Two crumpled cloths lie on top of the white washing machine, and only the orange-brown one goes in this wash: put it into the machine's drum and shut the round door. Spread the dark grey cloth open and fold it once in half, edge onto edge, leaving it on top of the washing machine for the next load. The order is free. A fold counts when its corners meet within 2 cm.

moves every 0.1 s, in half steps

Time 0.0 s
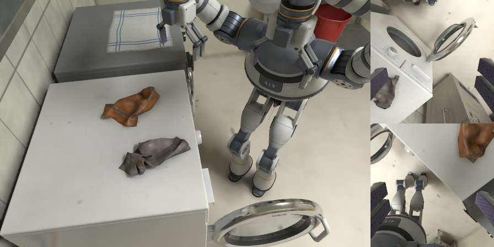C550 R492615413500600500422500562120e482586474 L551607372500600500578500438120e612578365

L500500500500500500476
R477522501500506500500 L512520479505494496500
R440558501500514500500 L533552445510484490460
R413586500500520500500 L547576419518478485460
R404592499500522500494 L552582410520476481460
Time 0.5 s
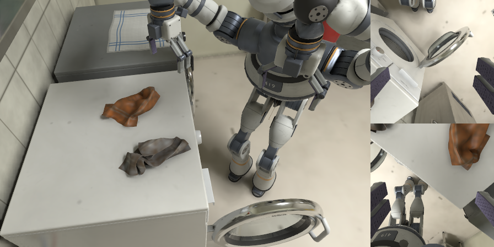C550 R479627413500600500428500570117e478591476 L558618361506599509585499447109e617583358

R409586500500520500500 L551580416520476481460e527556447
R412584502499518502493 L551584421517476482460
R418580500499518502500e473546508 L546590425516478484460
R419576501499518502492 L542594429514480483460
R419574501499518502500 L535598437510484487481
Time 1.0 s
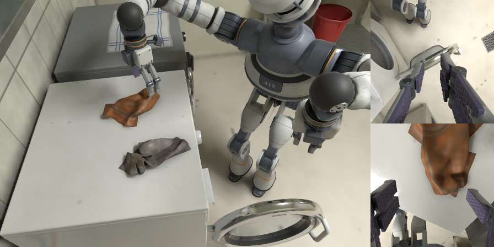C550 R458647413501600500440500580100e471602478 L569640342517595526593493463022e622596347

R422574500499518502500 L531602444503492495490
R443556500499512502500 L526608453e524550474
R470528500499506502500 L522612460498500499494e518552476
L519614465e513548480
L518614467499500502493e508546482
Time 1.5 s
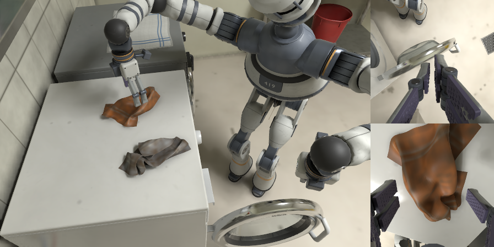C550 R449656413501600500446500584100e469606477 L575668331519594528593492465004e627609341

L516616468e507548483
R500500500 L516616468e502548485
L511588476497502501500e500540488
L507546488
hold
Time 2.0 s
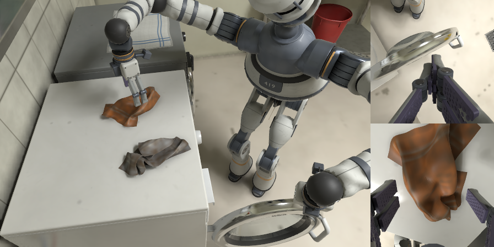C550 R449656413500600500446500584100e469606478 L578689326518594527593492464000e627619337

hold
hold
hold
R500504500
R502522501
R504542500
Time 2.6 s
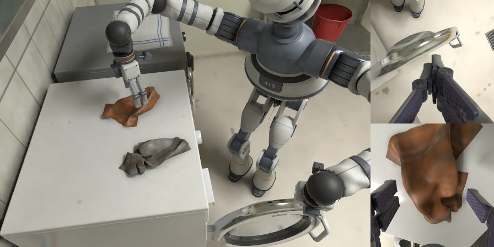C550 R449659413500600500446500584100e468607478 L578689326518595527593492464000e627619337

R504546500
R502538501500500500475
R500526500
R500516500500500500460
R500510500500500500460
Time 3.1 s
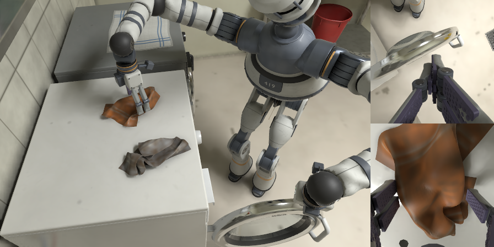C550 R449667413500600500446500584097e467609478 L578689326518595527593492464000e627619337

R500508500500500500460e496510503
R500508500500500500460
R500506500500500500490
R500500500499500502490
R500492500499500502490
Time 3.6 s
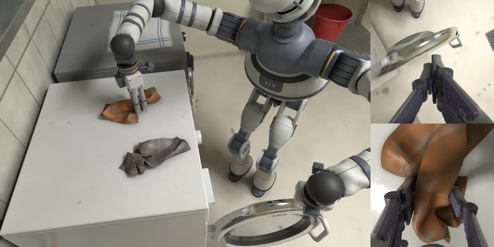C550 R449668413500600500446500584049e467611479 L578689326518595527593492464000e627619337

R500490500500500500490
R500490500500500500490
R500494500500500500490
R500498500500500500490
R500500500500500500490
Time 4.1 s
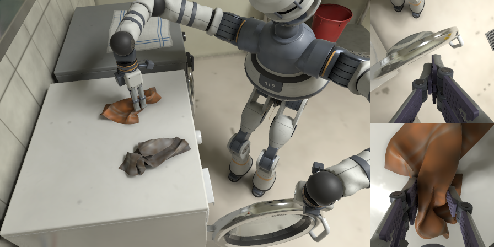C550 R449666413500600500446500584041e467610479 L578689326518595527593492464000e627619337

R500500500500500500490
R500500500500500500490
R500500500500500500490
R500500500500500500490
R500500500500500500490
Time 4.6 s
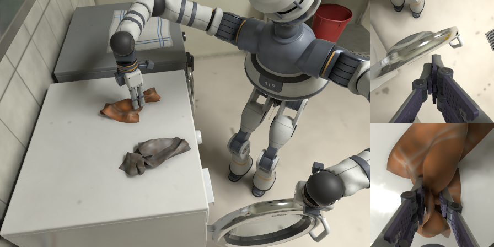C550 R449666413500600500446500584018e467610479 L578689326518595527593492464000e627619337

R500500500500500500490
R500502500500500500492
R500500500500500500492
R500500500500500500493
R500500500500500500493
R500500500500500500493
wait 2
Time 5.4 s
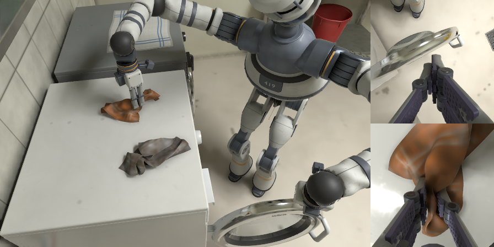C550 R449666413500600500446500584014e467610479 L578689326518595527593492464000e627619337

R507464495499506502500
R519416486499512506500
R539386476499514506500
R558386470503514504500e528446465
R582410463505510498500e530452455
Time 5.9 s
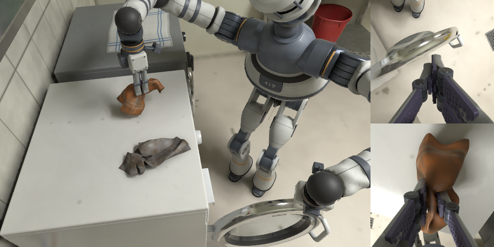C550 R458644408496600500455498589014e471601475 L578689326518595527593492464000e627619337

R604438457508506493500e530460446
R618460456510502490500
R626472458512500486500
R629484462513496484500
R630496464513494484500e536482435
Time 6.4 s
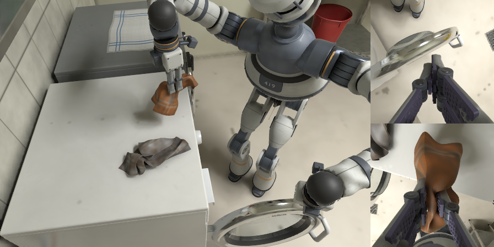C550 R485636399503600509456493589014e480591460 L578689326518595527593492464000e627619337

R632512468518492485500e534492430
R630528476523492483500e536502424
R621550480527490485494e537512417
R611572482530488491494e541526410
R589594483529488498494e541536410
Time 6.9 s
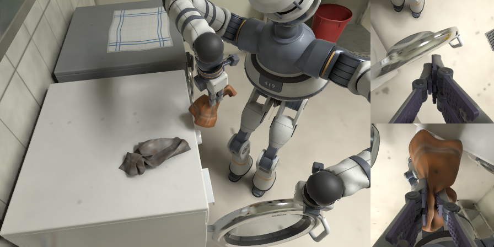C550 R518647392510594532447478582011e490592441 L578689326518595527593492464000e627619337

R567612487529490502500e536550415
R547626494527490506500e532560422
R537630500523492508495e532562431
R524634502519494511495e530568439
R511630504515494515495e527570447
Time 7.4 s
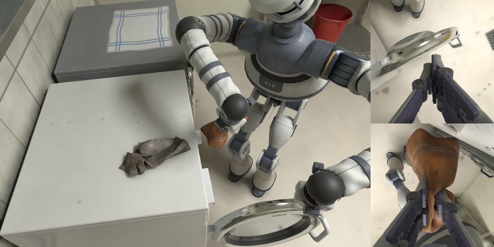C550 R528678391501585552444457571010e499606421 L578689326518595527593492464000e627619337

R503596504509494512500
R501546503
hold
hold
hold
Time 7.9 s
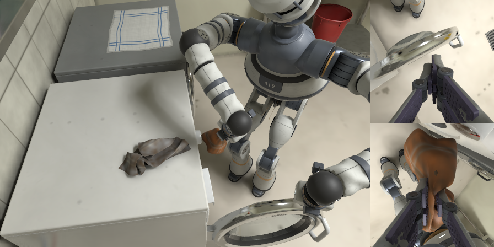C550 R528687392496584554444453568010e502613416 L578689326518595527593492464000e627619337

hold
hold
hold
hold
hold
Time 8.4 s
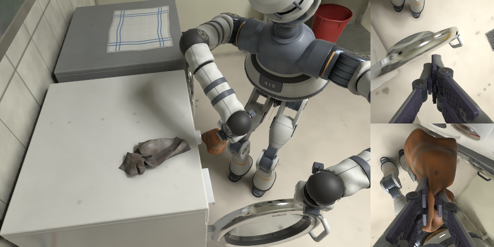C550 R528687392497584554444453568010e502613416 L578689326518595527593492464000e627619337

R493544505501484498500
R484586512501470498500
R481610514499464497500e501558482
R483610511497464498500e501558487
R485610510493468501500e509556484
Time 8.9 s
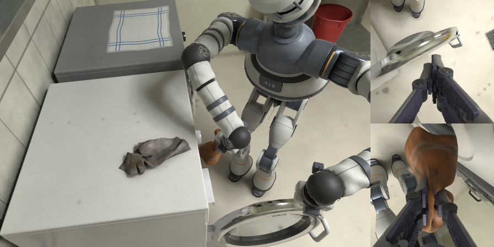C550 R524707394486584553429454554010e502624413 L578689326518595527593492464000e627619337

R486610508491474504500e512554486 L500500500
R486612508490478506500e513556489
R483612506486482508500e515558490
R484610505484490512500e517556494
R482610504481496517500e524560493
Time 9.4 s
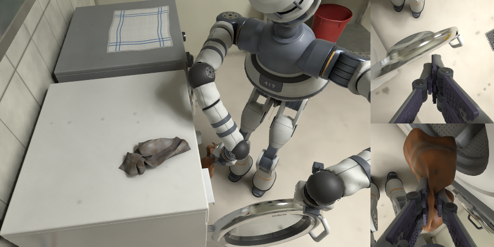C550 R520738397471586542424453545010e506639410 L578688326518595527593492464000e627619337

R478610506478502522500e531568494
R472604505477506529500e525578505
R464594503474510534500e517586514
R460582503475510537500e513588521
R452568501472512537500e514576524
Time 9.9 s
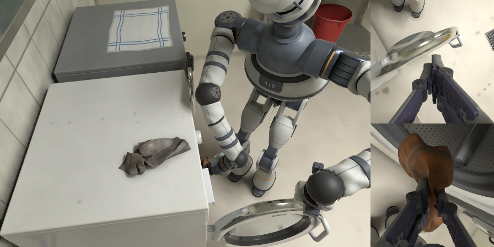C550 R513760398453583531440444557010e512660412 L578689326518595527593492464000e627619337

R446556502471512539500e521564521
R441546499470510538500e521556521
R438540500471508536500e515556527
R431532501469508535500e511552529
R426528505466506536500e512550532
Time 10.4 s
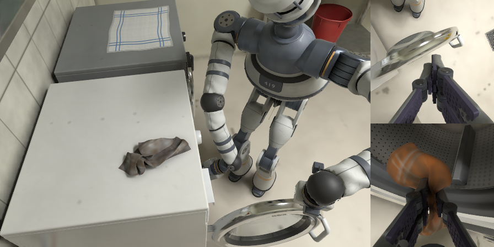C550 R497773398429568517466445576010e517675418 L578688326518595527593492464000e627619337

R426524505466502536500
R426518502465500533500
R429508497465496531500
R430502493463494530500
R432496490463490530500
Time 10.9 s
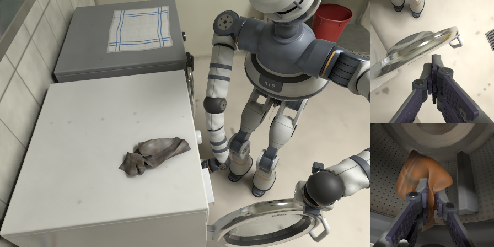C550 R480776398414551500477460589010e520686426 L578689326518595527593492464000e627619337

R430490491462488527500
R425484490463484525500
R429484492467482523500
R453488494476486514500
hold
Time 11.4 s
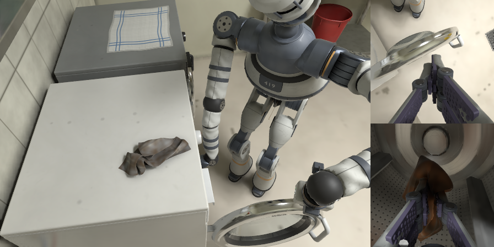C550 R465774397407530478471480594010e521694435 L578689326518595527593492464000e627619337

hold
R497498501
hold
R500498500499500502500
R500500500
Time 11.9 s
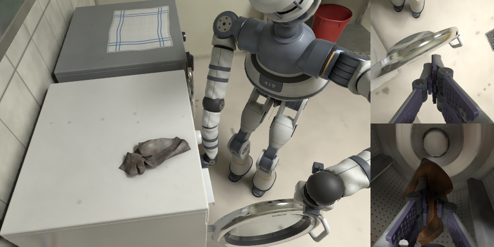C550 R464773396407529477471482594010e520694435 L578689326518595527593492464000e627619337

R500500500
hold
hold
R500500500500500500540
R500502500
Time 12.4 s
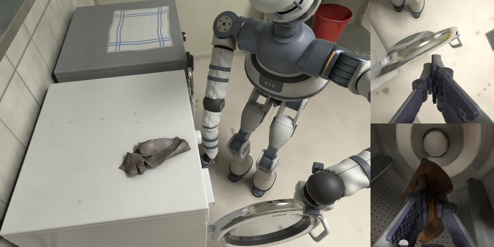C550 R464773396407529477471482594010e520694436 L578689326518595527593492464000e627619337

R500500500
hold
R500500500
hold
hold
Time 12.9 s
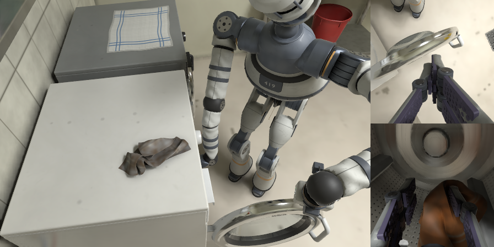C550 R464773397407529477471482594050e521695436 L578689326518595527593492464000e627619337

R500498500
hold
hold
hold
hold
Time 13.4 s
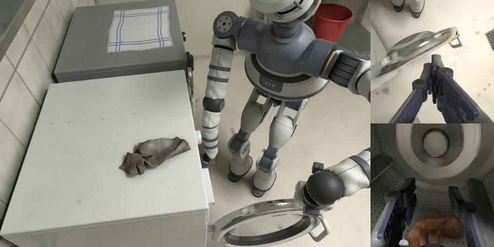C550 R464773397407529477471482594050e520694436 L578689326518595527593492464000e627619337

hold
hold
hold
hold
R539490496498520492494
R580480492498540483500
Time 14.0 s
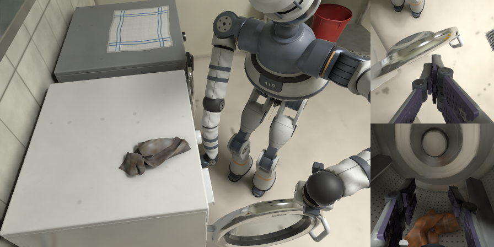C550 R464773397407529478472482594050e520693434 L578689326518595527593492464000e627619337

R603470491500550475500
R598464497504550472500
R593452492508546470500e489438446
R595442486509542468500e482436454
R592436483510538465500
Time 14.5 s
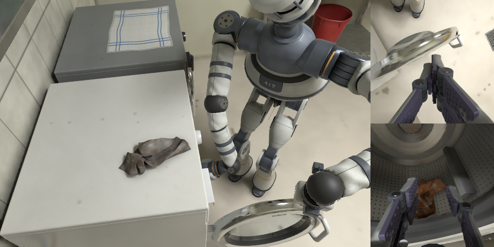C550 R490762394416552517508482598044e520678419 L578689326518595527593492464000e627619337

R592432487510534462500
R587428496511532460500
R586422502512530458500
R584418510513528457500
R582418518512526458500
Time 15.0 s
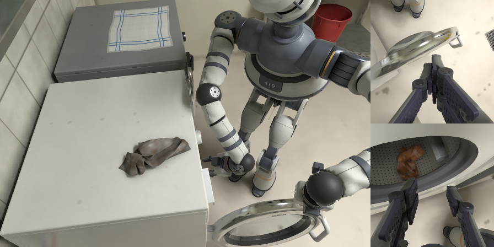C550 R512744393446574540524468592044e512659412 L578689326518595527593492464000e627619337

R578420525512520466500
R575426526513514473500
R549450518510508483500
hold
hold
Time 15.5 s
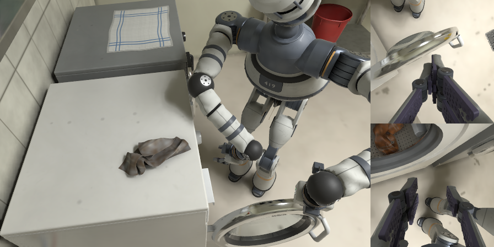C550 R526730397465580549525457587044e506650412 L578689326518595527593492464000e627619337

hold
hold
R501492498e510476494 L500492500e494478506
R499476497499500502500e540418481 L498474499499500502500e481432517
R497454494e572370478 L497452498e468390533
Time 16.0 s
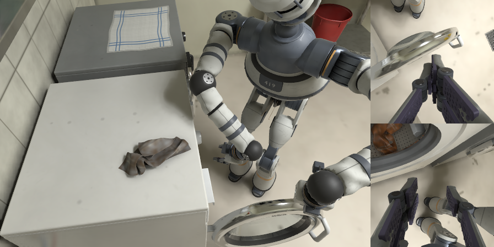C550 R526728397465579550525457586044e509644410 L578687326518595527593492464000e626614339

R494440494496500503500e589360488 L498438499496498503500e458376543
R497438494e571392503 L501438498e453384547
R499448497e544432515 L501448498e451406546
R503468504e524472523 L500468500e447434542
R505490507502500497500e518498521 L502492501502500497500e444464535
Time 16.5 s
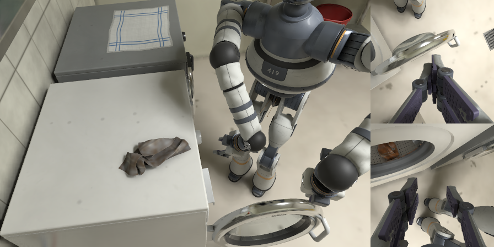C550 R526715396464580549526458587044e524621410 L578673325517595526594493465000e614588350

R507504508 L502508501e456486521
R506510506502500497500 Le476500507
hold
hold
hold
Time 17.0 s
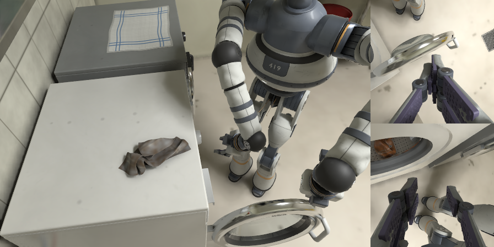C550 R527715398466579550525456586044e525622412 L578674326518595527593492465000e608586353

R491474491499508477500e444486515 L498540495503498506500
R487446479497512452500e402468528 L499580490505496512500
R486416463492504441500e396450538 L499604490504494514500
R496398454486492442500e425438536 L500604491501494514500
R506386448483482452500e453434531 L505602491501492514500
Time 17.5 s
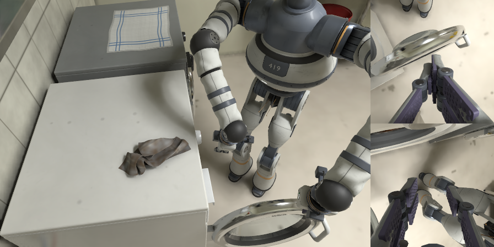C550 R525701391496589546511455589044e508613418 L578692324510595530595500468000e609598347

R512384449481476460500e470440525 L507606492504492514500
R513384452481470469500e480444523 L507606492504492514500
R506380453478468474522e486446522 L508606493501492514500
R490384456477468480500e486450524 L513604493499490513500
R470388458476470486540e485454526 L512596500502490513500
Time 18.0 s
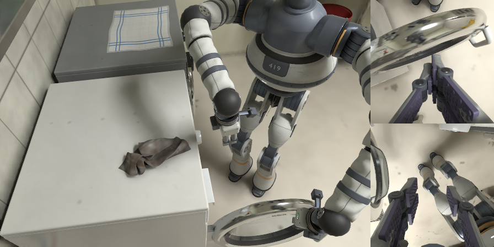C550 R526672379511595530478473594044e503599425 L580718322497594534596512475000e611620343

R441400463474474493540 L506566526514494508500
R417414468475478500540 L496530557529498505500
R400428474476482507540 L489508574537500504500
R392434476475486511528 L489504581539500504500
R387438481476488514500 L487504582537500504500
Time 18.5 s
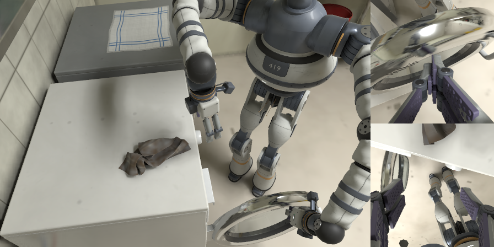C550 R509653372508599512461492592084e497590433 L579727333493585552596520481000e611633345

R393444486479490513500 L483504580536500506500
R429466492485494510500 L481504579536500506500
R470486497 L481502579534502505500
L481504579531502506500
L483504573529500505500
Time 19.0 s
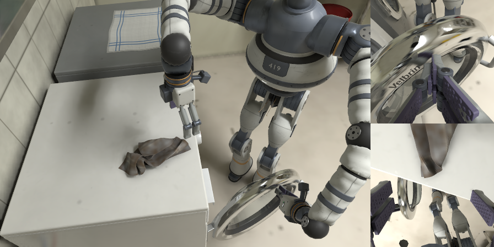C550 R491644370500600500456500590110e494587437 L575728355490564576595529488000e608642348

L489502549519500503500
hold
hold
R500500500
hold
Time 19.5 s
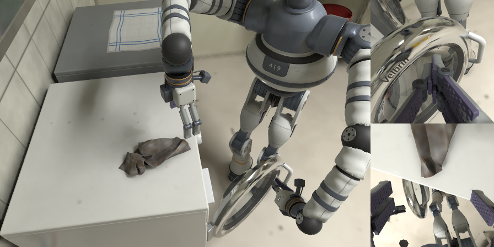C550 R491644370500600500456500590110e494587437 L573729361489557581594532490000e608645349

hold
hold
hold
hold
hold
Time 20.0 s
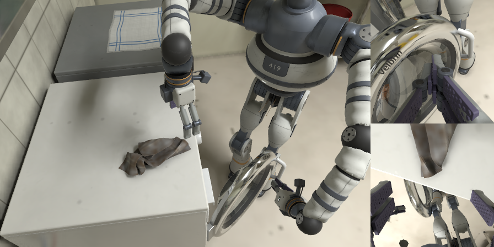C550 R491644370500600500456500590110e494587437 L573729361489557581594532490000e608645349

hold
R498506495502484501480e500514491 L483494523505500503500
R499514490503470502461 L469488544512498507500
R498520487504464505500 L461488558514498508500
R498520487504464505460 L461488558514498508500
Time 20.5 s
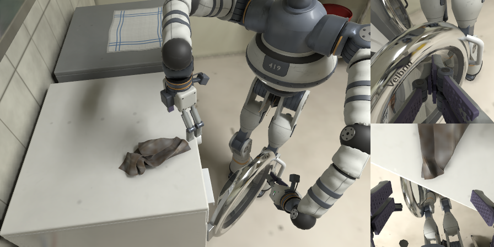C550 R491646368499600502442498582109e495590435 L569727368487552584593535493000e607645349

R497518489504464505500 L462488557514496508500
R497518489503464504460 L462490557512494507500
R497520489503464504460 L461492563512494507500
R496520491503466504474 L464496560510492506500
R499524493503476504500 L463498557508488507500
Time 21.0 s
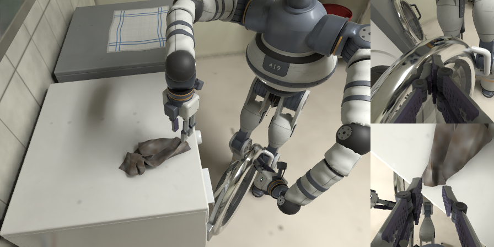C550 R490651366495600504420493560030e498593431 L559725383480542589591541501000e605646350

R500526496 L461502554506486506500
R499530497 L457502552506484506500
R498530499500500500500 L451502551503482506500e507516504
R500520500 L449502547503480506500
L446502543502478505500
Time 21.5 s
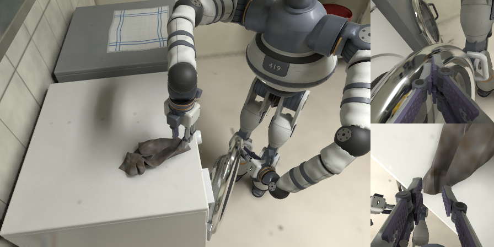C550 R490657365493600505417492555030e497596430 L548726396466537587588545515000e605649352

L445502541503478504500
L441502536500476504500
L438502534500476504500
L440502530499476502500
L438502530497474501500
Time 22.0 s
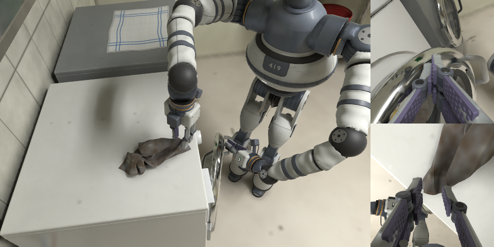C550 R490657365493600504417492556030e497596430 L533726406449534579582547532000e604654354

L438500525496476500500
L448500515497484501500
L461500501
L471502495
L477500496
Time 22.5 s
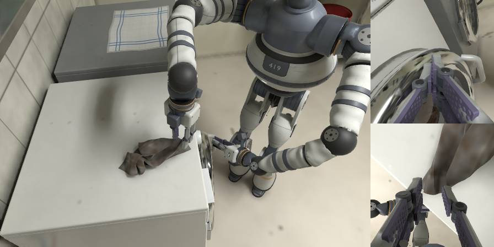C550 R490657365493600504417492556030e497596430 L521726409441535572578548540000e600656358

L485500498
hold
hold
hold
hold
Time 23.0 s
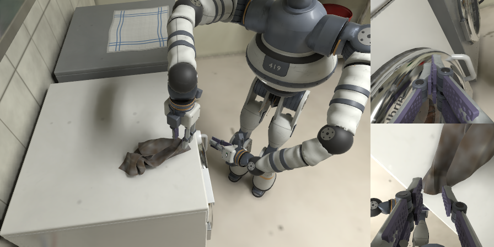C550 R490657365493600504417492556030e497596430 L519726409441535572578548540000e599656358

L498500499
L494500499
L489500499
L488500498
L488500498
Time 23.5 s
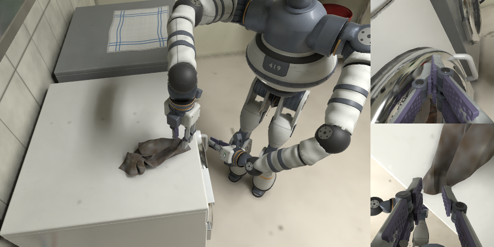C550 R490657365493600504417492556030e497596430 L518726409441535572578548540000e597656359

L488500498
L488500500
L488500500
L488500498
L488500498
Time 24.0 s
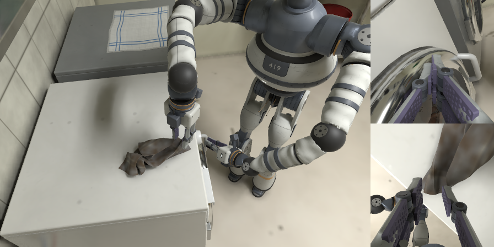C550 R490657365493600504417492556030e497596430 L515726408441535572578548540000e595657361

L488500498
L487500499
L487500499
L482500499
L476500498
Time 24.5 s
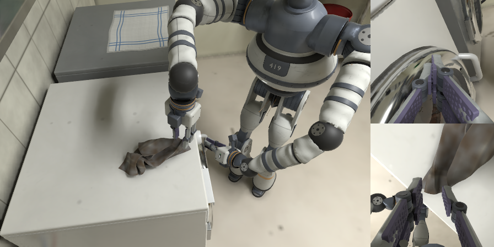C550 R491657365493600504417492556030e497596430 L513726408442535573579547540000e593657362

L498500499
hold
hold
L497500501500500500500
hold
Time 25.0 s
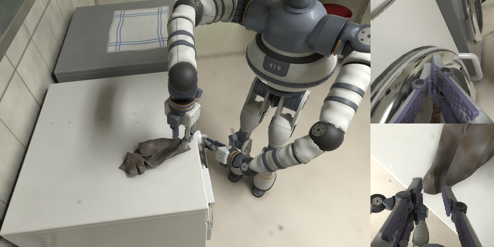C550 R490657365493600504417492556030e497596430 L514726408441536573578548540000e593656361

hold
R499510502
R497532501
R496548503
R497552501
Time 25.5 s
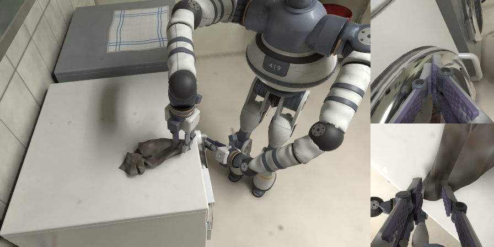C550 R490664365493600505417492555030e496598430 L514726408441536573578548540000e593656361

R499540502
R500526500
R498516499
R498510499
R497508501
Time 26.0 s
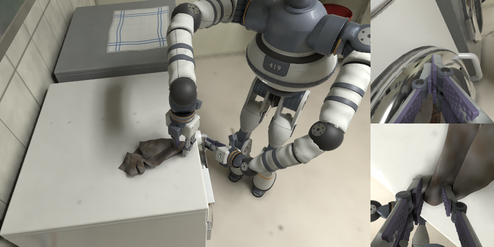C550 R490669365494600504417493556030e496601429 L514726408441536573578548540000e593656362

R497506501
R495504502500500500508
R488504505
R483504506500500500519
R480502507
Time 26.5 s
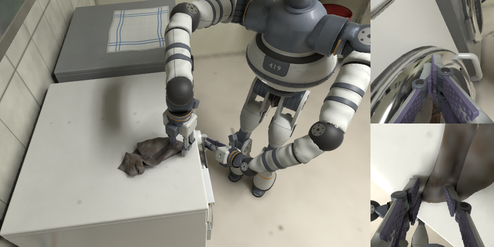C550 R488669366494600504417493556039e495601430 L514726408441536573578548540000e593657362

R478504506500500500521
R476504505500500500500
R478502506498500499510
R480504507
R483504506500500500505
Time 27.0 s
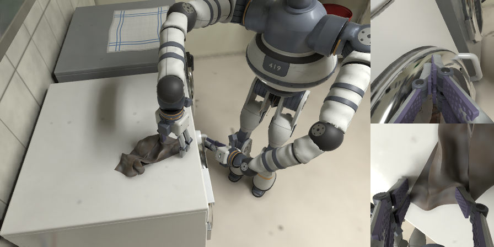C550 R483669367496600503417495555073e492601432 L514726408441536573578548540000e593656361

R486504504500500500500
R490502501
hold
R497504501
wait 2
R500476500500500500496 L522468505514506512500
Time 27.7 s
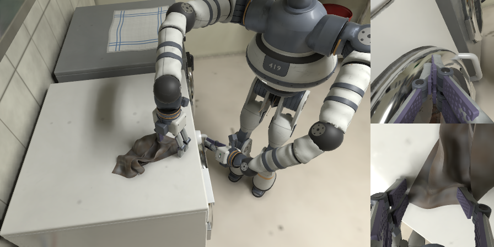C550 R482669368496600503417495556075e492601433 L514726408441536573578548540000e593656362

R500452500500498500490 L548436513530512524510
R503442499499486502493 L562418512537512532500
R507458499502470501488 L561414506540510536520
R512478500502450501500 L549414495539502537500
R515490497500436500491 L538414485539494537526
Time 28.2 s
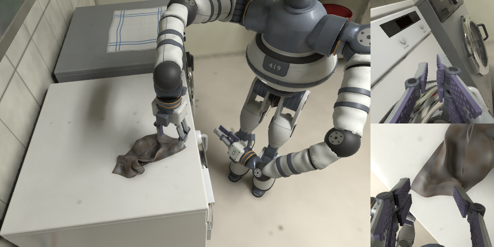C550 R483659368495600502408495538065e493596434 L526708410442499582569554549020e606659357

R515496497500428500500e492502507 L527416476540486536500
R515498497501428498482 L517420469538480535511
R517500498501426498500 L508424461537474532500
R517498498499426497494 L501426457535472531511
R517496498498426499500 L498432453535470528500
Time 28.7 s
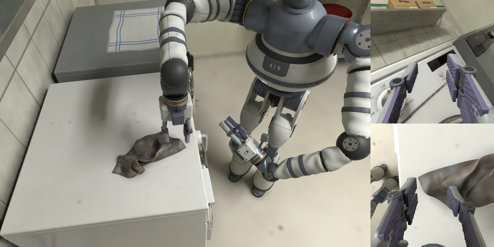C550 R487658367496600499403496476044e491596435 L530688402435460564543551575050e616665359

R514498499500432500500 L497438452534468526500
R510500499500456500500e495508502 L498460467523478517500
R504500500
hold
hold
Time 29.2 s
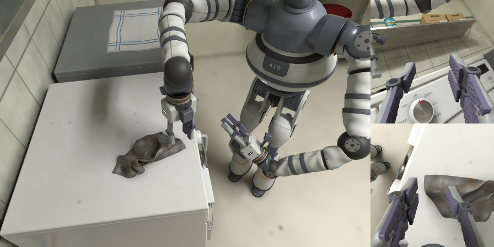C550 R489658367496600497416495446044e490597436 L529680395432443547525542587051e619669361

hold
R500516504500496500500
R500542512500490500500
R499558513500488500500
R500554509
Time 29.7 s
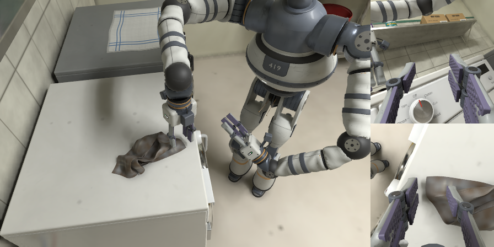C550 R489665369497600497419496442044e488599437 L529680395432443547525542587051e619669362

R501540503
R500526500
R500518500
R500516500
R498512499
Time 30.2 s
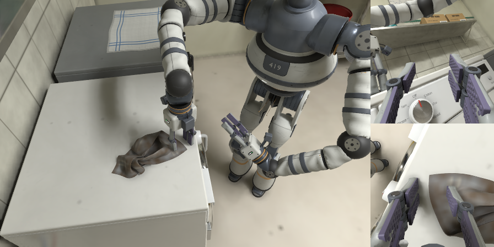C550 R489669369497600497419496441044e488601437 L529680395432443547525542587051e619669362

R497508498
R498508499499500502500
R498508499
hold
hold
R498506499500500500500
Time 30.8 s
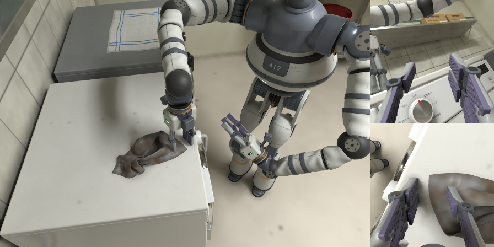C550 R489669369497600498419496441043e488601437 L529680395432443547525542587051e619669362

hold
R498506499500500500495
R500506500500500500500
hold
hold
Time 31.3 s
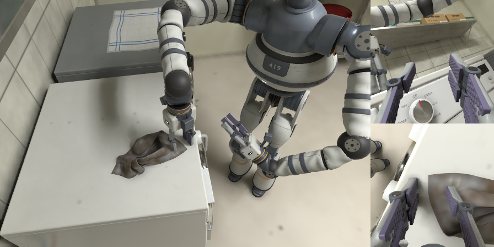C550 R489669369498600498419497441039e488601437 L529680395432443547525542587051e619669362

hold
hold
R498508499500500500494
R497506501
R497508501500500500494
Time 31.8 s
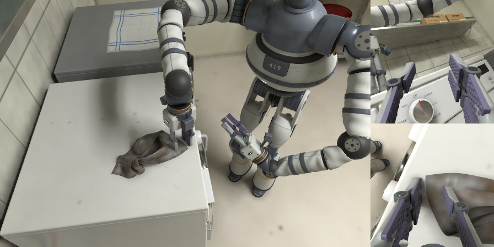C550 R489669369498600498419497441031e488601437 L529680395432443547525542587051e619669362

hold
R500506500500500500494
R499506502
R499508502501500498490
R500508500503500499490
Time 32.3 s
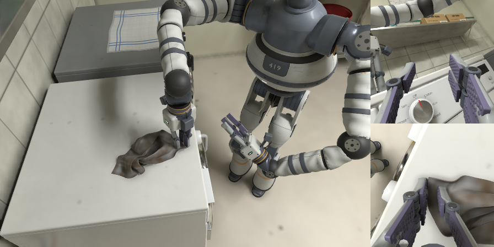C550 R489669369498600497419496441015e487601437 L529680395432443547525542587051e619669362

R500506500503500499493
hold
R500506500500500500495
hold
R500506500
R499508502
hold
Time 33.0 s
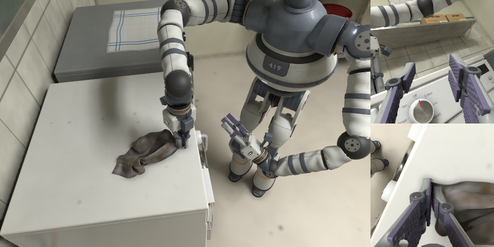C550 R489669369497600498419496441002e488601437 L529680395432443547525542587051e619669362

hold
R499478502 L498472474517482511500
R499448502501502498500 L500444450534464521500
R503418499497510498500 L504428436540454527500
R509410500495524497500 L507432433542452528500
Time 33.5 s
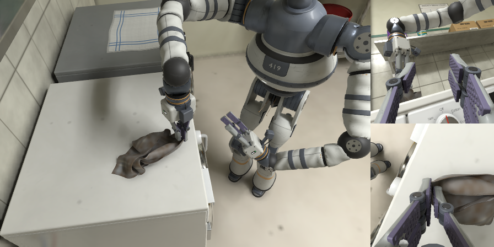C550 R489660369498600497418496443002e488596438 L529671387433429522503527596051e622672365

R513400501491548495500e506454522 L509436430543452526500
R518390501485572494500 L513442432541454525500
R521384503482582492500 L511462456528468516500
R525380500480586491500 L506484481
R527388501483584490500
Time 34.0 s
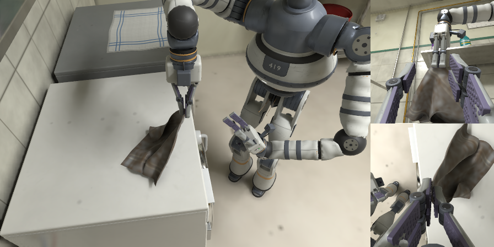C550 R494629369497598483400498506002e491581446 L531659375444419483471500596051e623678371

R529394502483586490500e530444528
R532402504482588488500e530450524
R537410503479590484500
R542420503478590481500
R544428504478592478500
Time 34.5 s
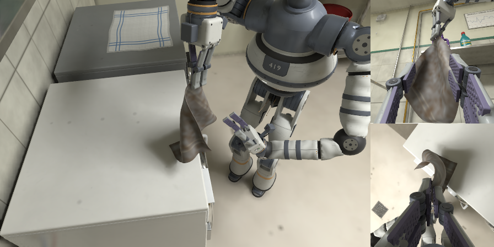C550 R503606370491595470433516573002e500567452 L531659375445418483471500596051e623678371

R545430505478594478500e547456522
R547432506478594478500e552460517
R548436504478592478500e558462514
R544442504479586479500e555470508
R530460503485556485500e535482503
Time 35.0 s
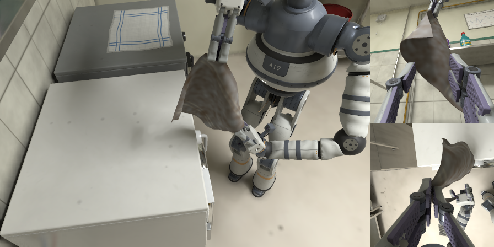C550 R515590372481591464506538592002e514557456 L531659375445418483471500596051e623678371

R511488501
R500500500498504499500 L498502499500500500500
hold
hold
hold
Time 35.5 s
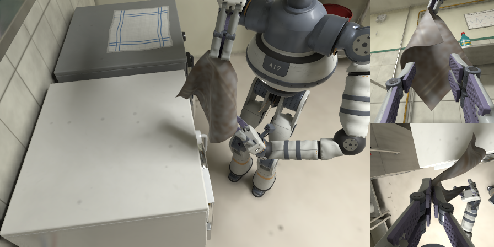C550 R516589372480591463511540591002e515556457 L531659375445418483471500596051e623678371

hold
hold
hold
hold
hold
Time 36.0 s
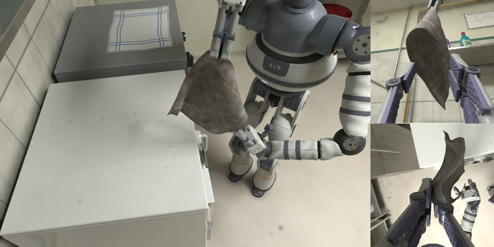C550 R516589372480591463510539591002e515556457 L531659375445418483471500596051e623678371

hold
hold
hold
hold
hold
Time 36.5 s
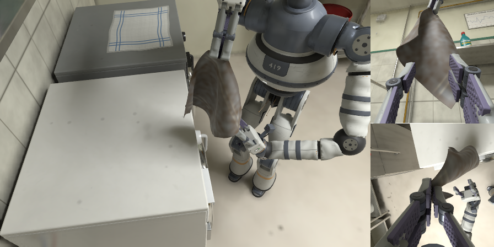C550 R516589372480591463510539591002e515556457 L531659375445418483471500596051e623678371

hold
hold
hold
hold
hold
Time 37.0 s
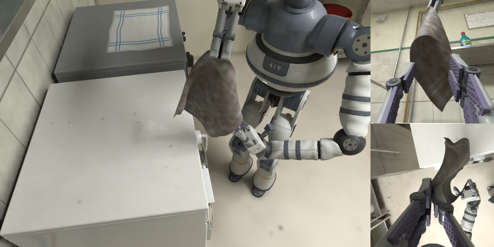C550 R516589372480591463510539591002e515556457 L531659375445418483471500596051e623678371

hold
hold
hold
hold
hold
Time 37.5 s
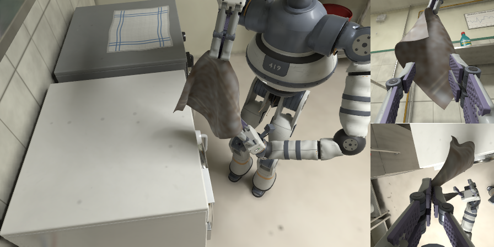C550 R516589372480591463510539591002e515556457 L531659375445418483471500596051e623678371

hold
hold
hold
hold
hold
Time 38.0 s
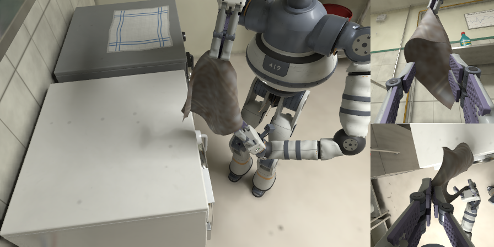C550 R516589372480591463510539591002e515556457 L531659375445418483471500596051e623678371

hold
hold
hold
hold
hold
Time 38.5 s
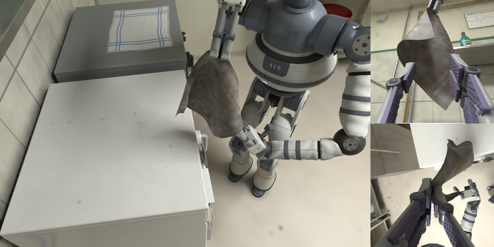C550 R516589372480591463510539591002e515556457 L531659375445418483471500596051e623678371

hold
hold
hold
hold
hold
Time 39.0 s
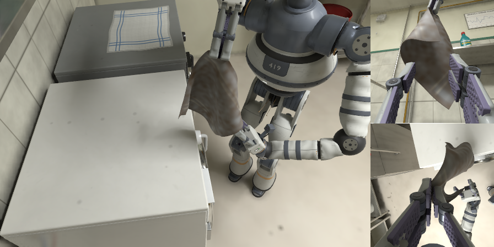C550 R516589372480591463510539591002e515556457 L531659375445418483471500596051e623678371

hold
hold
hold
hold
hold
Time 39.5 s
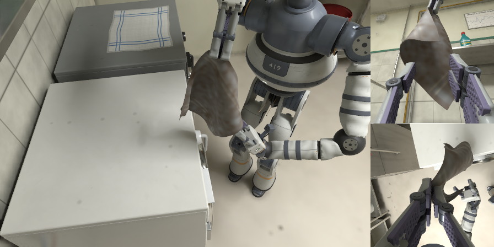C550 R516589372480591463510539591002e515556457 L531659375445418483471500596051e623678371

hold
hold
hold
hold
hold
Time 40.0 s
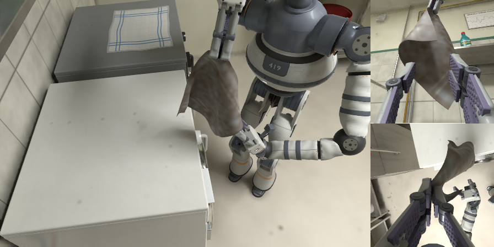C550 R516589372480591463510539591002e515556457 L531659375445418483471500596051e623678371

hold
hold
hold
hold
hold
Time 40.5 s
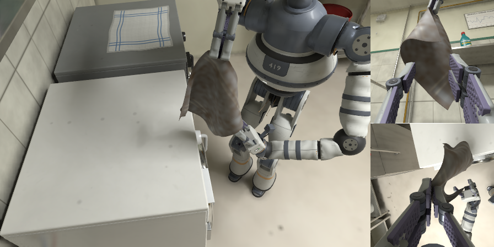C550 R516589372480591463510539591002e515556457 L531659375445418483471500596051e623678371

hold
hold
hold
hold
hold
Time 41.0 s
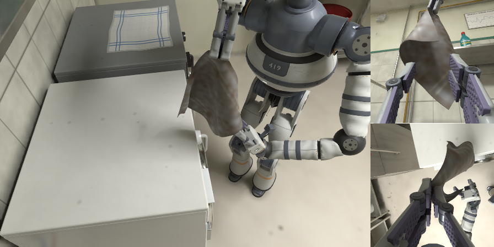C550 R516589372480591463510539591002e515556457 L531659375445418483471500596051e623678371

hold
hold
hold
hold
hold
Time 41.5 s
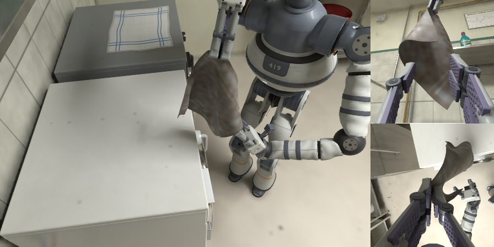C550 R516589372480591463510539591002e515556457 L531659375445418483471500596051e623678371

hold
hold
hold
hold
hold
L503496502485474498500
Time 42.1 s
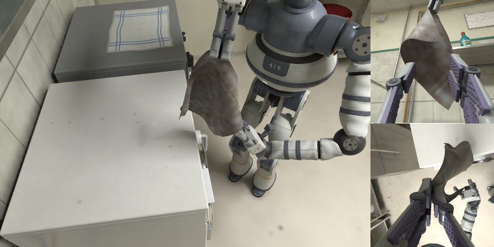C550 R516589372480591463510539591002e515556457 L531659375445418483471500596051e623678371

L505494503471446495497
L507494504463432496500e501522530
L507494504462430495500
L506494506462430495500
L507492504462430495500
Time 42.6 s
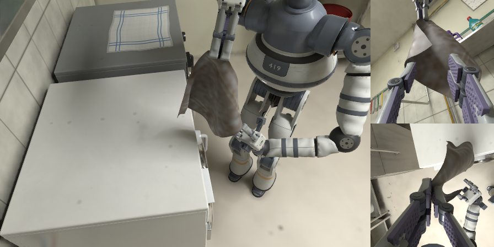C550 R516589372480591463510539591002e515556457 L533658375451415480427526563048e623682377

L509494505463432496500
L507494504463432496500
L506494506464432494500
L507494504463430493497
L509494505462432495500
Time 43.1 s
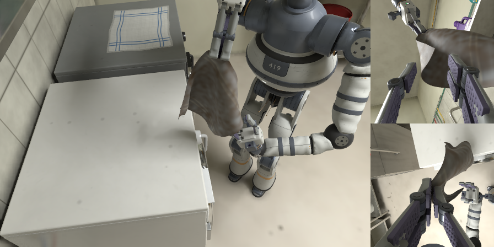C550 R516589372480591463510539591002e515556457 L534656377459411481409541501048e621685382

L507494504463436496500
L503496502477458496500
hold
hold
hold
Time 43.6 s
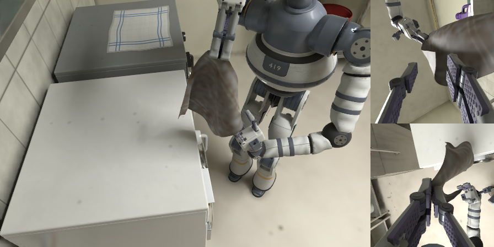C550 R516589372480591463510539591002e515556457 L535655377462409485415540466045e621686384

hold
hold
hold
hold
L486476501
L470452500500500500497
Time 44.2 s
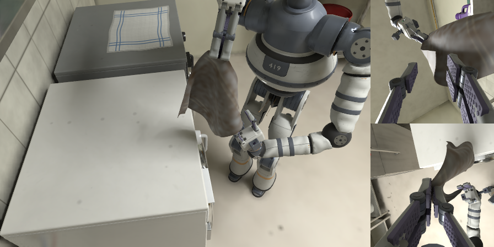C550 R516589372480591463510539591002e515556457 L535655377462409485415541467045e620685384

L469442499
L475448495500500500496
L481456494
L483460493
L489472496500500500460
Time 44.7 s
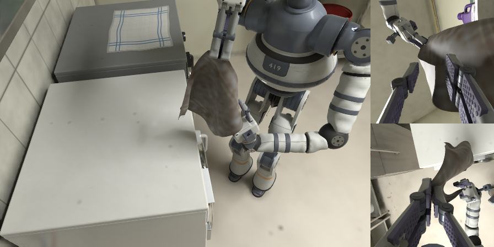C550 R516589372480591463510539591002e515556457 L528641376463408485415540467041e616684382

hold
hold
hold
hold
hold
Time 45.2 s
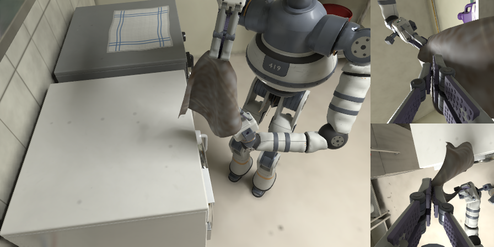C550 R516589372480591463510539591002e515556457 L527640376463408485415540467002e616683381

hold
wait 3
R473496494502498501500 L492488493501522498500
R445494488503496504500 L484474487501546498500
R429496483503494504500 L480466482498558492500
R430500486502494505500 L480468487495558484500
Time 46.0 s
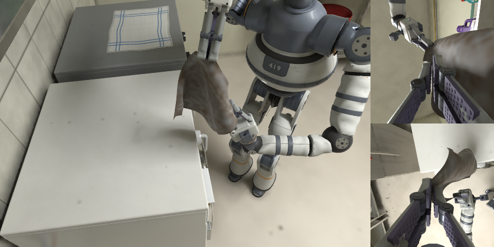C550 R507589370480591464508538592002e513559454 L525636374458409495410542489002e616679374

R432498490501494507500 L481466489492554477500
R429498492502494508500 L478464490489552471500
R425502495503494506500 L474466493484544463500
R426506498503494506500 L473466494479534456500
R423502498501494507500 L470458497475520450500
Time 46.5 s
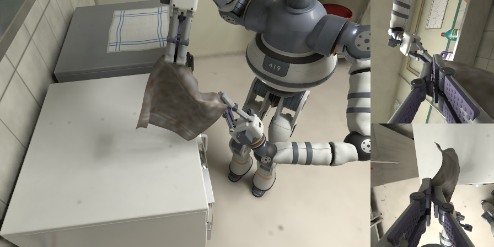C550 R491589368479591465501536593002e508563450 L520628372442421521423562517002e621662356

R420498499501494507500 L465452497476508445500
R420514508502494505500 L460466505484500443500
R421532518502494505500e456518517 L456486517494496442500
R430530523502496505500e457516524 L457488524504494443500
R439518519502496505500 L460480523513492443500e485512506
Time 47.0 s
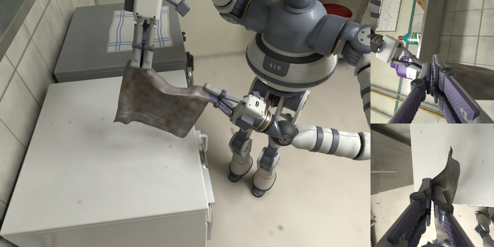C550 R469593371476591465494534594002e500568451 L509620374413463531465593512002e626645347

R452514508502496505500 L472480514521488445500e467554523
R459530496503496504500 L484496505526486446500e456564526
R470518492500496504500 L487486490535480458500e454530518
R477518496 L489488496543480464500e455498507
R478518499501498503500 L487490499551480471500e459486500
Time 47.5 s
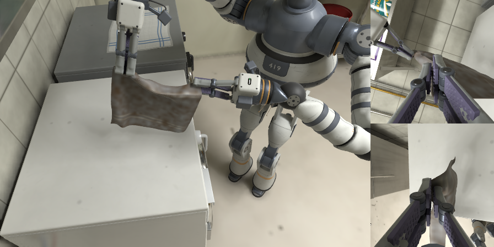C550 R461597371475590465490533594002e496572450 L504616375402494517500595531002e616653351

R479514500501498503500 L487490502554480477500e464474494
R480516498501498503500 L489494503556480481500e470468492
R482520499501496503500 L490498501554480484500e474464490
R481522497501496503500 L489500499553480486500e473466492
R481526497 L489504499555478487500e465482501
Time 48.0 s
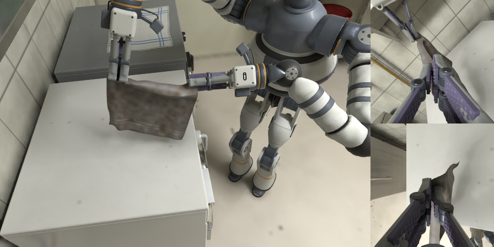C550 R455603371474590465486532594002e494575450 L501615375400510499505567574002e609645349

R482522499501498503500 L490502501556478490500e461490508
R485518503501498503500 L491496504556476494500e459490512
R485514506501498503500 L492496507555474496500
R487514507501498503500 L492494510556474499500e454498518
R487512511501498503500 L493494512555474503500e456494517
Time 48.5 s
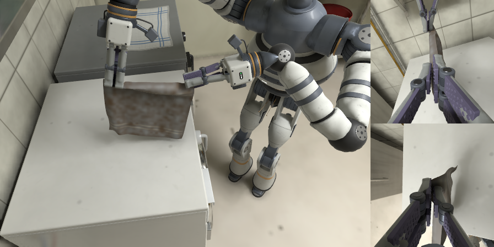C550 R451607372473590465484531594002e492576451 L498614376403519485490524596002e598644352

R488508514 L494492515551476503500e456498521
R493504512 L498494512533486502500e470502517
L502498505513494501500
R498500499
L503500499500500500500
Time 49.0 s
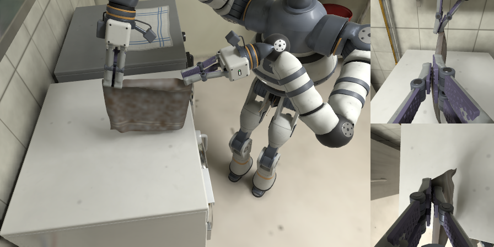C550 R450609374473590465484531594002e490576454 L498613378404521479479500598002e592644355

hold
L502500501
hold
hold
hold
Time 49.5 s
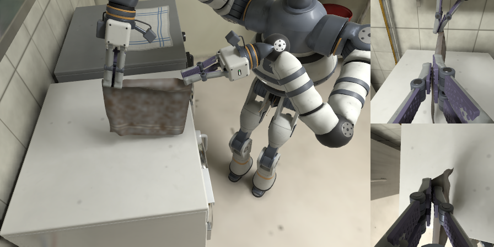C550 R450609373473590465483531594002e490576453 L498613378404521479479500598002e592644355

hold
hold
hold
hold
hold
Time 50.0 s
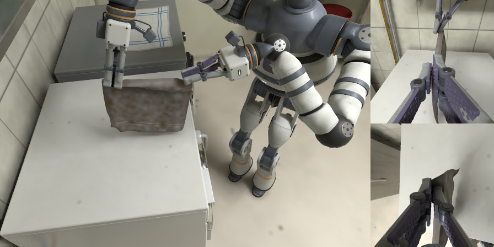C550 R450609373473590465483531594002e490576453 L498613378404521479479500598002e592644355

hold
hold
hold
hold
hold
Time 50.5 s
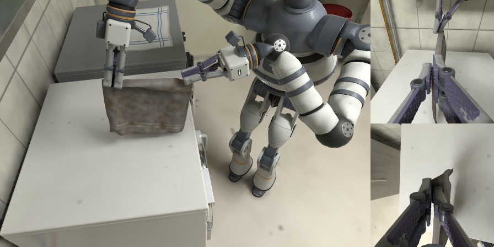C550 R450609373473590465483531594002e490576453 L498613378404521479479500598002e592644355

hold
hold
hold
hold
hold
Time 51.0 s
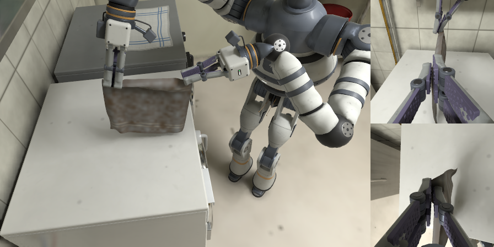C550 R450609373473590465483531594002e490576453 L498613378404521479479500598002e592644355

hold
hold
hold
R495536522510500494500 L497522526
R491570545520500488500 L491544552
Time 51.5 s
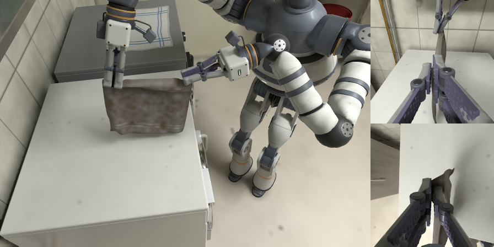C550 R450611375474591467484529594002e490577454 L497614380404521479479500598002e591644356

R486588563525500484500 L488556571500502500500
R486578570523500483500 L487554577500506500500
R486568575522500485500 L487550582501510498500
R484560578519500486500 L487548585499512497500
R486560575516500488500 L488556580500514500500
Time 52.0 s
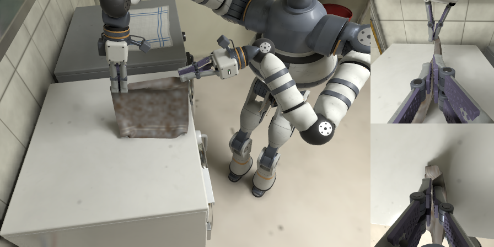C550 R446629392486598484486514598002e483581462 L494627399404521484483500599002e585652364

R486566570511500492500 L488566576500514500500
R488570567510500494500 L488572571500516500500
R489568565507500495500 L488572567500516500500e506544531
R487568564507500495500 L490572563501516498500e510544531
R488566562506502494500 L491572561501514498500e511538529
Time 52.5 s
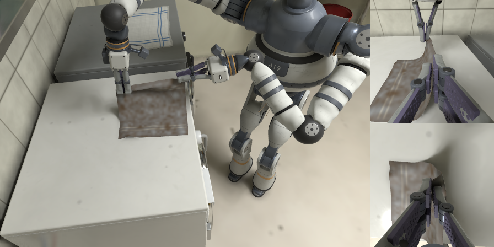C550 R443647408491599492487507599002e477586474 L491645416402521495495500600002e586663372

R490562559506500494500e480532544 L490570559500514500500
R491562557506500494500e482532540 L492570555500512500500
R492556548505500496500 L494560547500512500500
R495544538504500497500 L495546538500510500500
R496534532 L497538530500508500500
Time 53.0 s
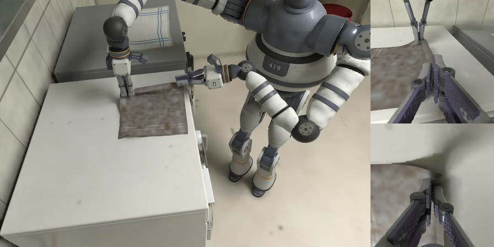C550 R441661421495600495487504599002e473592484 L489660429402521505505500600002e588670379

R496530528503500499500 L497532526501506498500
R497518517 L498520515
hold
R500500500
hold
hold
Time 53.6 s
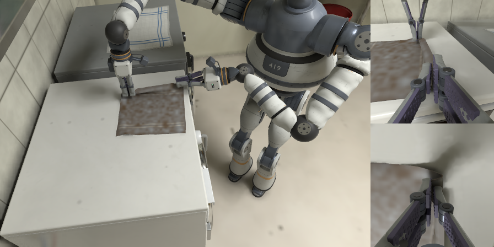C550 R441665425495600497487503599002e472593486 L489664433403521507507500600002e588671381

R500488479 L501490478509496500500
R503474458500502500500 L502478455519492499500
R505468446502504501500 L504474440526490498500
R504472443501504503500 L504476440526488498500
R503478445501502503500 L504482440525488500500
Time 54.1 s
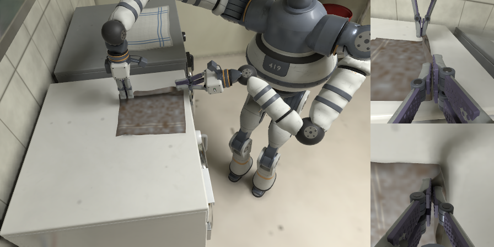C550 R441659415495600497490502599002e474591477 L489660422402521504501484599002e591671377

R503486445501502503500 L504486440527488501500
R503492442 L503494437528488499500
R504498440502502501500 L503498437528486499500
R503500442502504501500 L503502437528486499500
R503502445 L504504440527488501500
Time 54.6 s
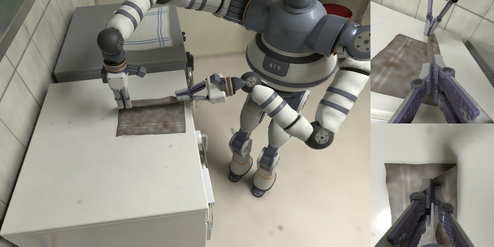C550 R442658401495600500492500600002e477592460 L490658407402522499490462592002e598672373

R502504446 L503506445525490500500
R502508451498502503500 L504508447522490501500
R503510454497502505500 L502508451521492500500
R503508458494502506500 L503510454520492502500
R503508458494502506500 L502512455520494502500
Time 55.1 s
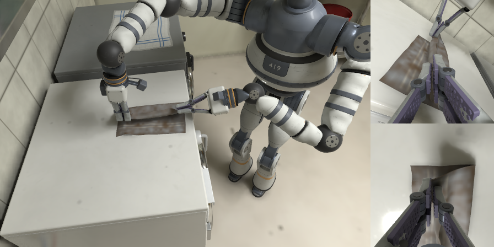C550 R443659389492600498493501600002e481596448 L490660394402522496484444581002e604673371

R503510463497502505500 L503512458518494501500
R500506475498500503500 L501508473512496500500
L501502489504498500500
R500500500
hold
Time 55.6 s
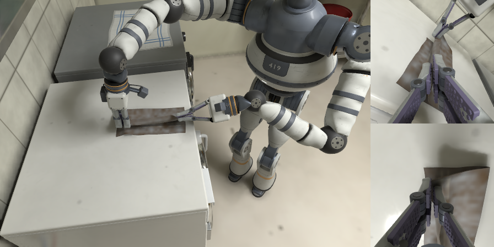C550 R443660384490599496494503600002e483598444 L491661388402521495482437576002e606673370

hold
hold
hold
hold
hold
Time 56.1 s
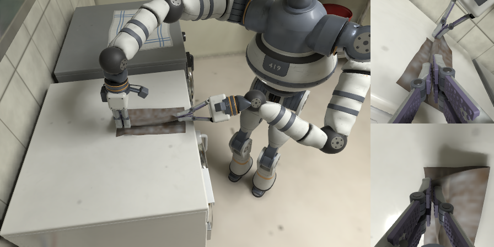C550 R443661384490599496494503600002e483598444 L491661388402521495482437576002e606673370

hold
R498502499497514501500 L500502500
R497506498496526500500e496506503 L498504499
R495508497496534500500 L498506499
R494508499496534500500 L498506499
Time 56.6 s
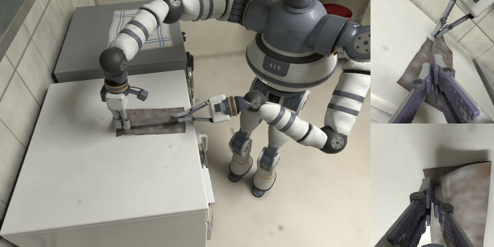C550 R443661383489599496508505600002e483599444 L490662388402521495482437576002e606674370

R495508497495534502500 L499506497
R497508498493532501500 L499506497
R497508498493532501500 L499506497
R496508500494534499500 L498504499
R494506499496534500500 L498502499
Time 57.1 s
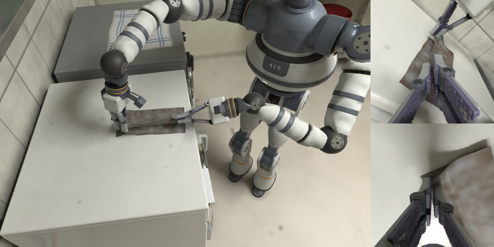C550 R441663383487599494537510592002e483599444 L490663388402521495482437576002e607674371

R495506497496530500500
R497504498497520501500
hold
R500500500
hold
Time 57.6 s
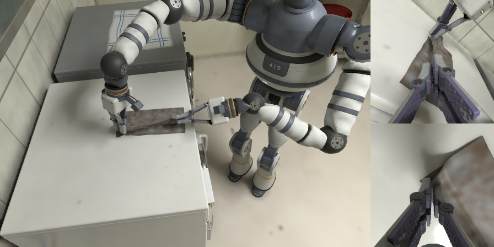C550 R441664383487599494550512586002e483599444 L490663387402521495482437576002e606674371

hold
R501508498 L500504500
R501514498 L501508498
R502516497 L501510498
R501510498500500500534 L499508497500500500526
R499504497 L500504500
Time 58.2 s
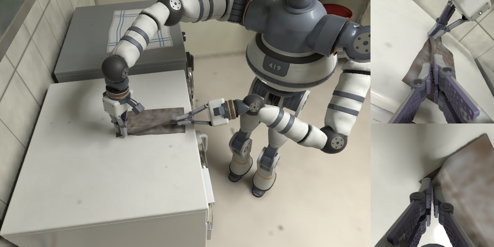C550 R441667382487599494550512586002e483600443 L490665387402521495482437576002e607674371

R497500496 L503498502
R494498490 L506496501
R491496483 L507496499
R488496480 L504496500
R488498480 L508496502500500500511e505506503
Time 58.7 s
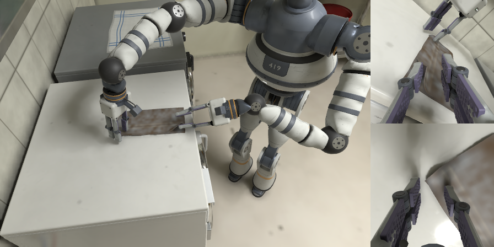C550 R439666379487599494550512586036e485605438 L491664387402521495482437576028e608674371

R492500486 L528488504e521508500
R496500491 L552482506500500500513
R498498495 L562476504
L557474504496502500521
R498502499 L547472501476506494500
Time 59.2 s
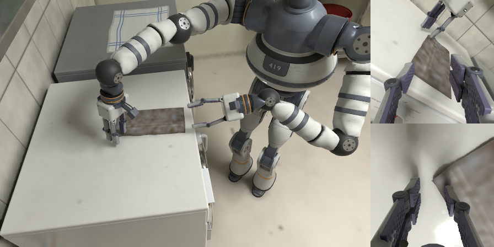C550 R438666377487599494550512586036e489610433 L501660388402521495482438576054e616675369

L539468496453510490529
L532464492439514487500
L527464492437514486529
L525460491435514485500
L524464490442514486500
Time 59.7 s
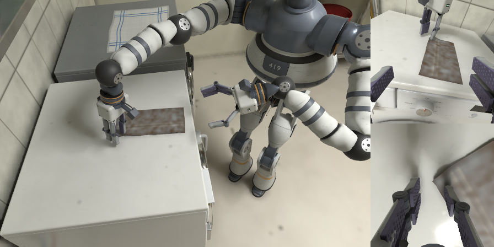C550 R438666377487599494550512586036e489611433 L511651387404528493487483598110e617660355

L516476493462508490500
L506490497482504495500
hold
hold
hold
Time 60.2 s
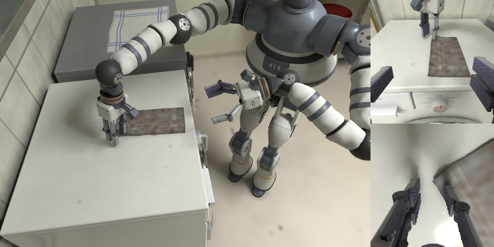C550 R438666377487599494550512586036e489611433 L513648386405531491491501600110e616653351

R503474504
R506448506500500500519
R515434515498498499500
R525436525498494499500
R534430537497492501540e472410583
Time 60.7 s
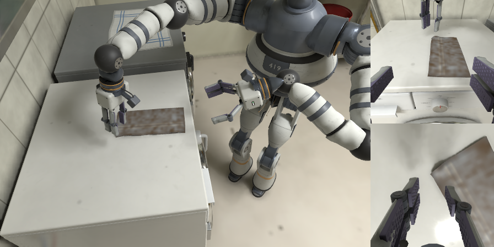C550 R440656379486599493549513586039e486598440 L513648386405531491491501600110e616653351

R544420548496490500535 Le498506503
R551414551496488500539
R554414555497486498500
R542430544498488499500
R521464523
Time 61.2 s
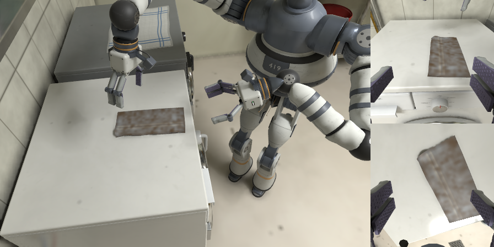C550 R452635391485598487539518590110e484579462 L513648386405531492491501600110e616654351

R506492506502498497500
hold
hold
hold
hold
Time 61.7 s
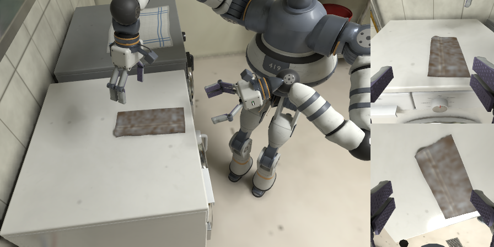C550 R453634392487598488539516591110e484578463 L513648386405531491491501600110e616654351

hold
hold
hold
hold
hold
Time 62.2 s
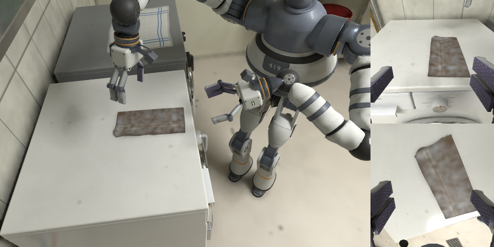C550 R453634392487598488539516591110e484578463 L513648386405531491491501600110e616654351

hold
hold
hold
hold
hold
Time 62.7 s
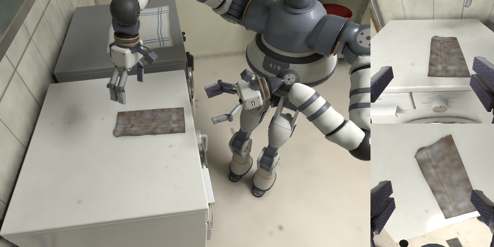C550 R453634392487598488539516591110e484578463 L513648386405531491491501600110e616654351

done
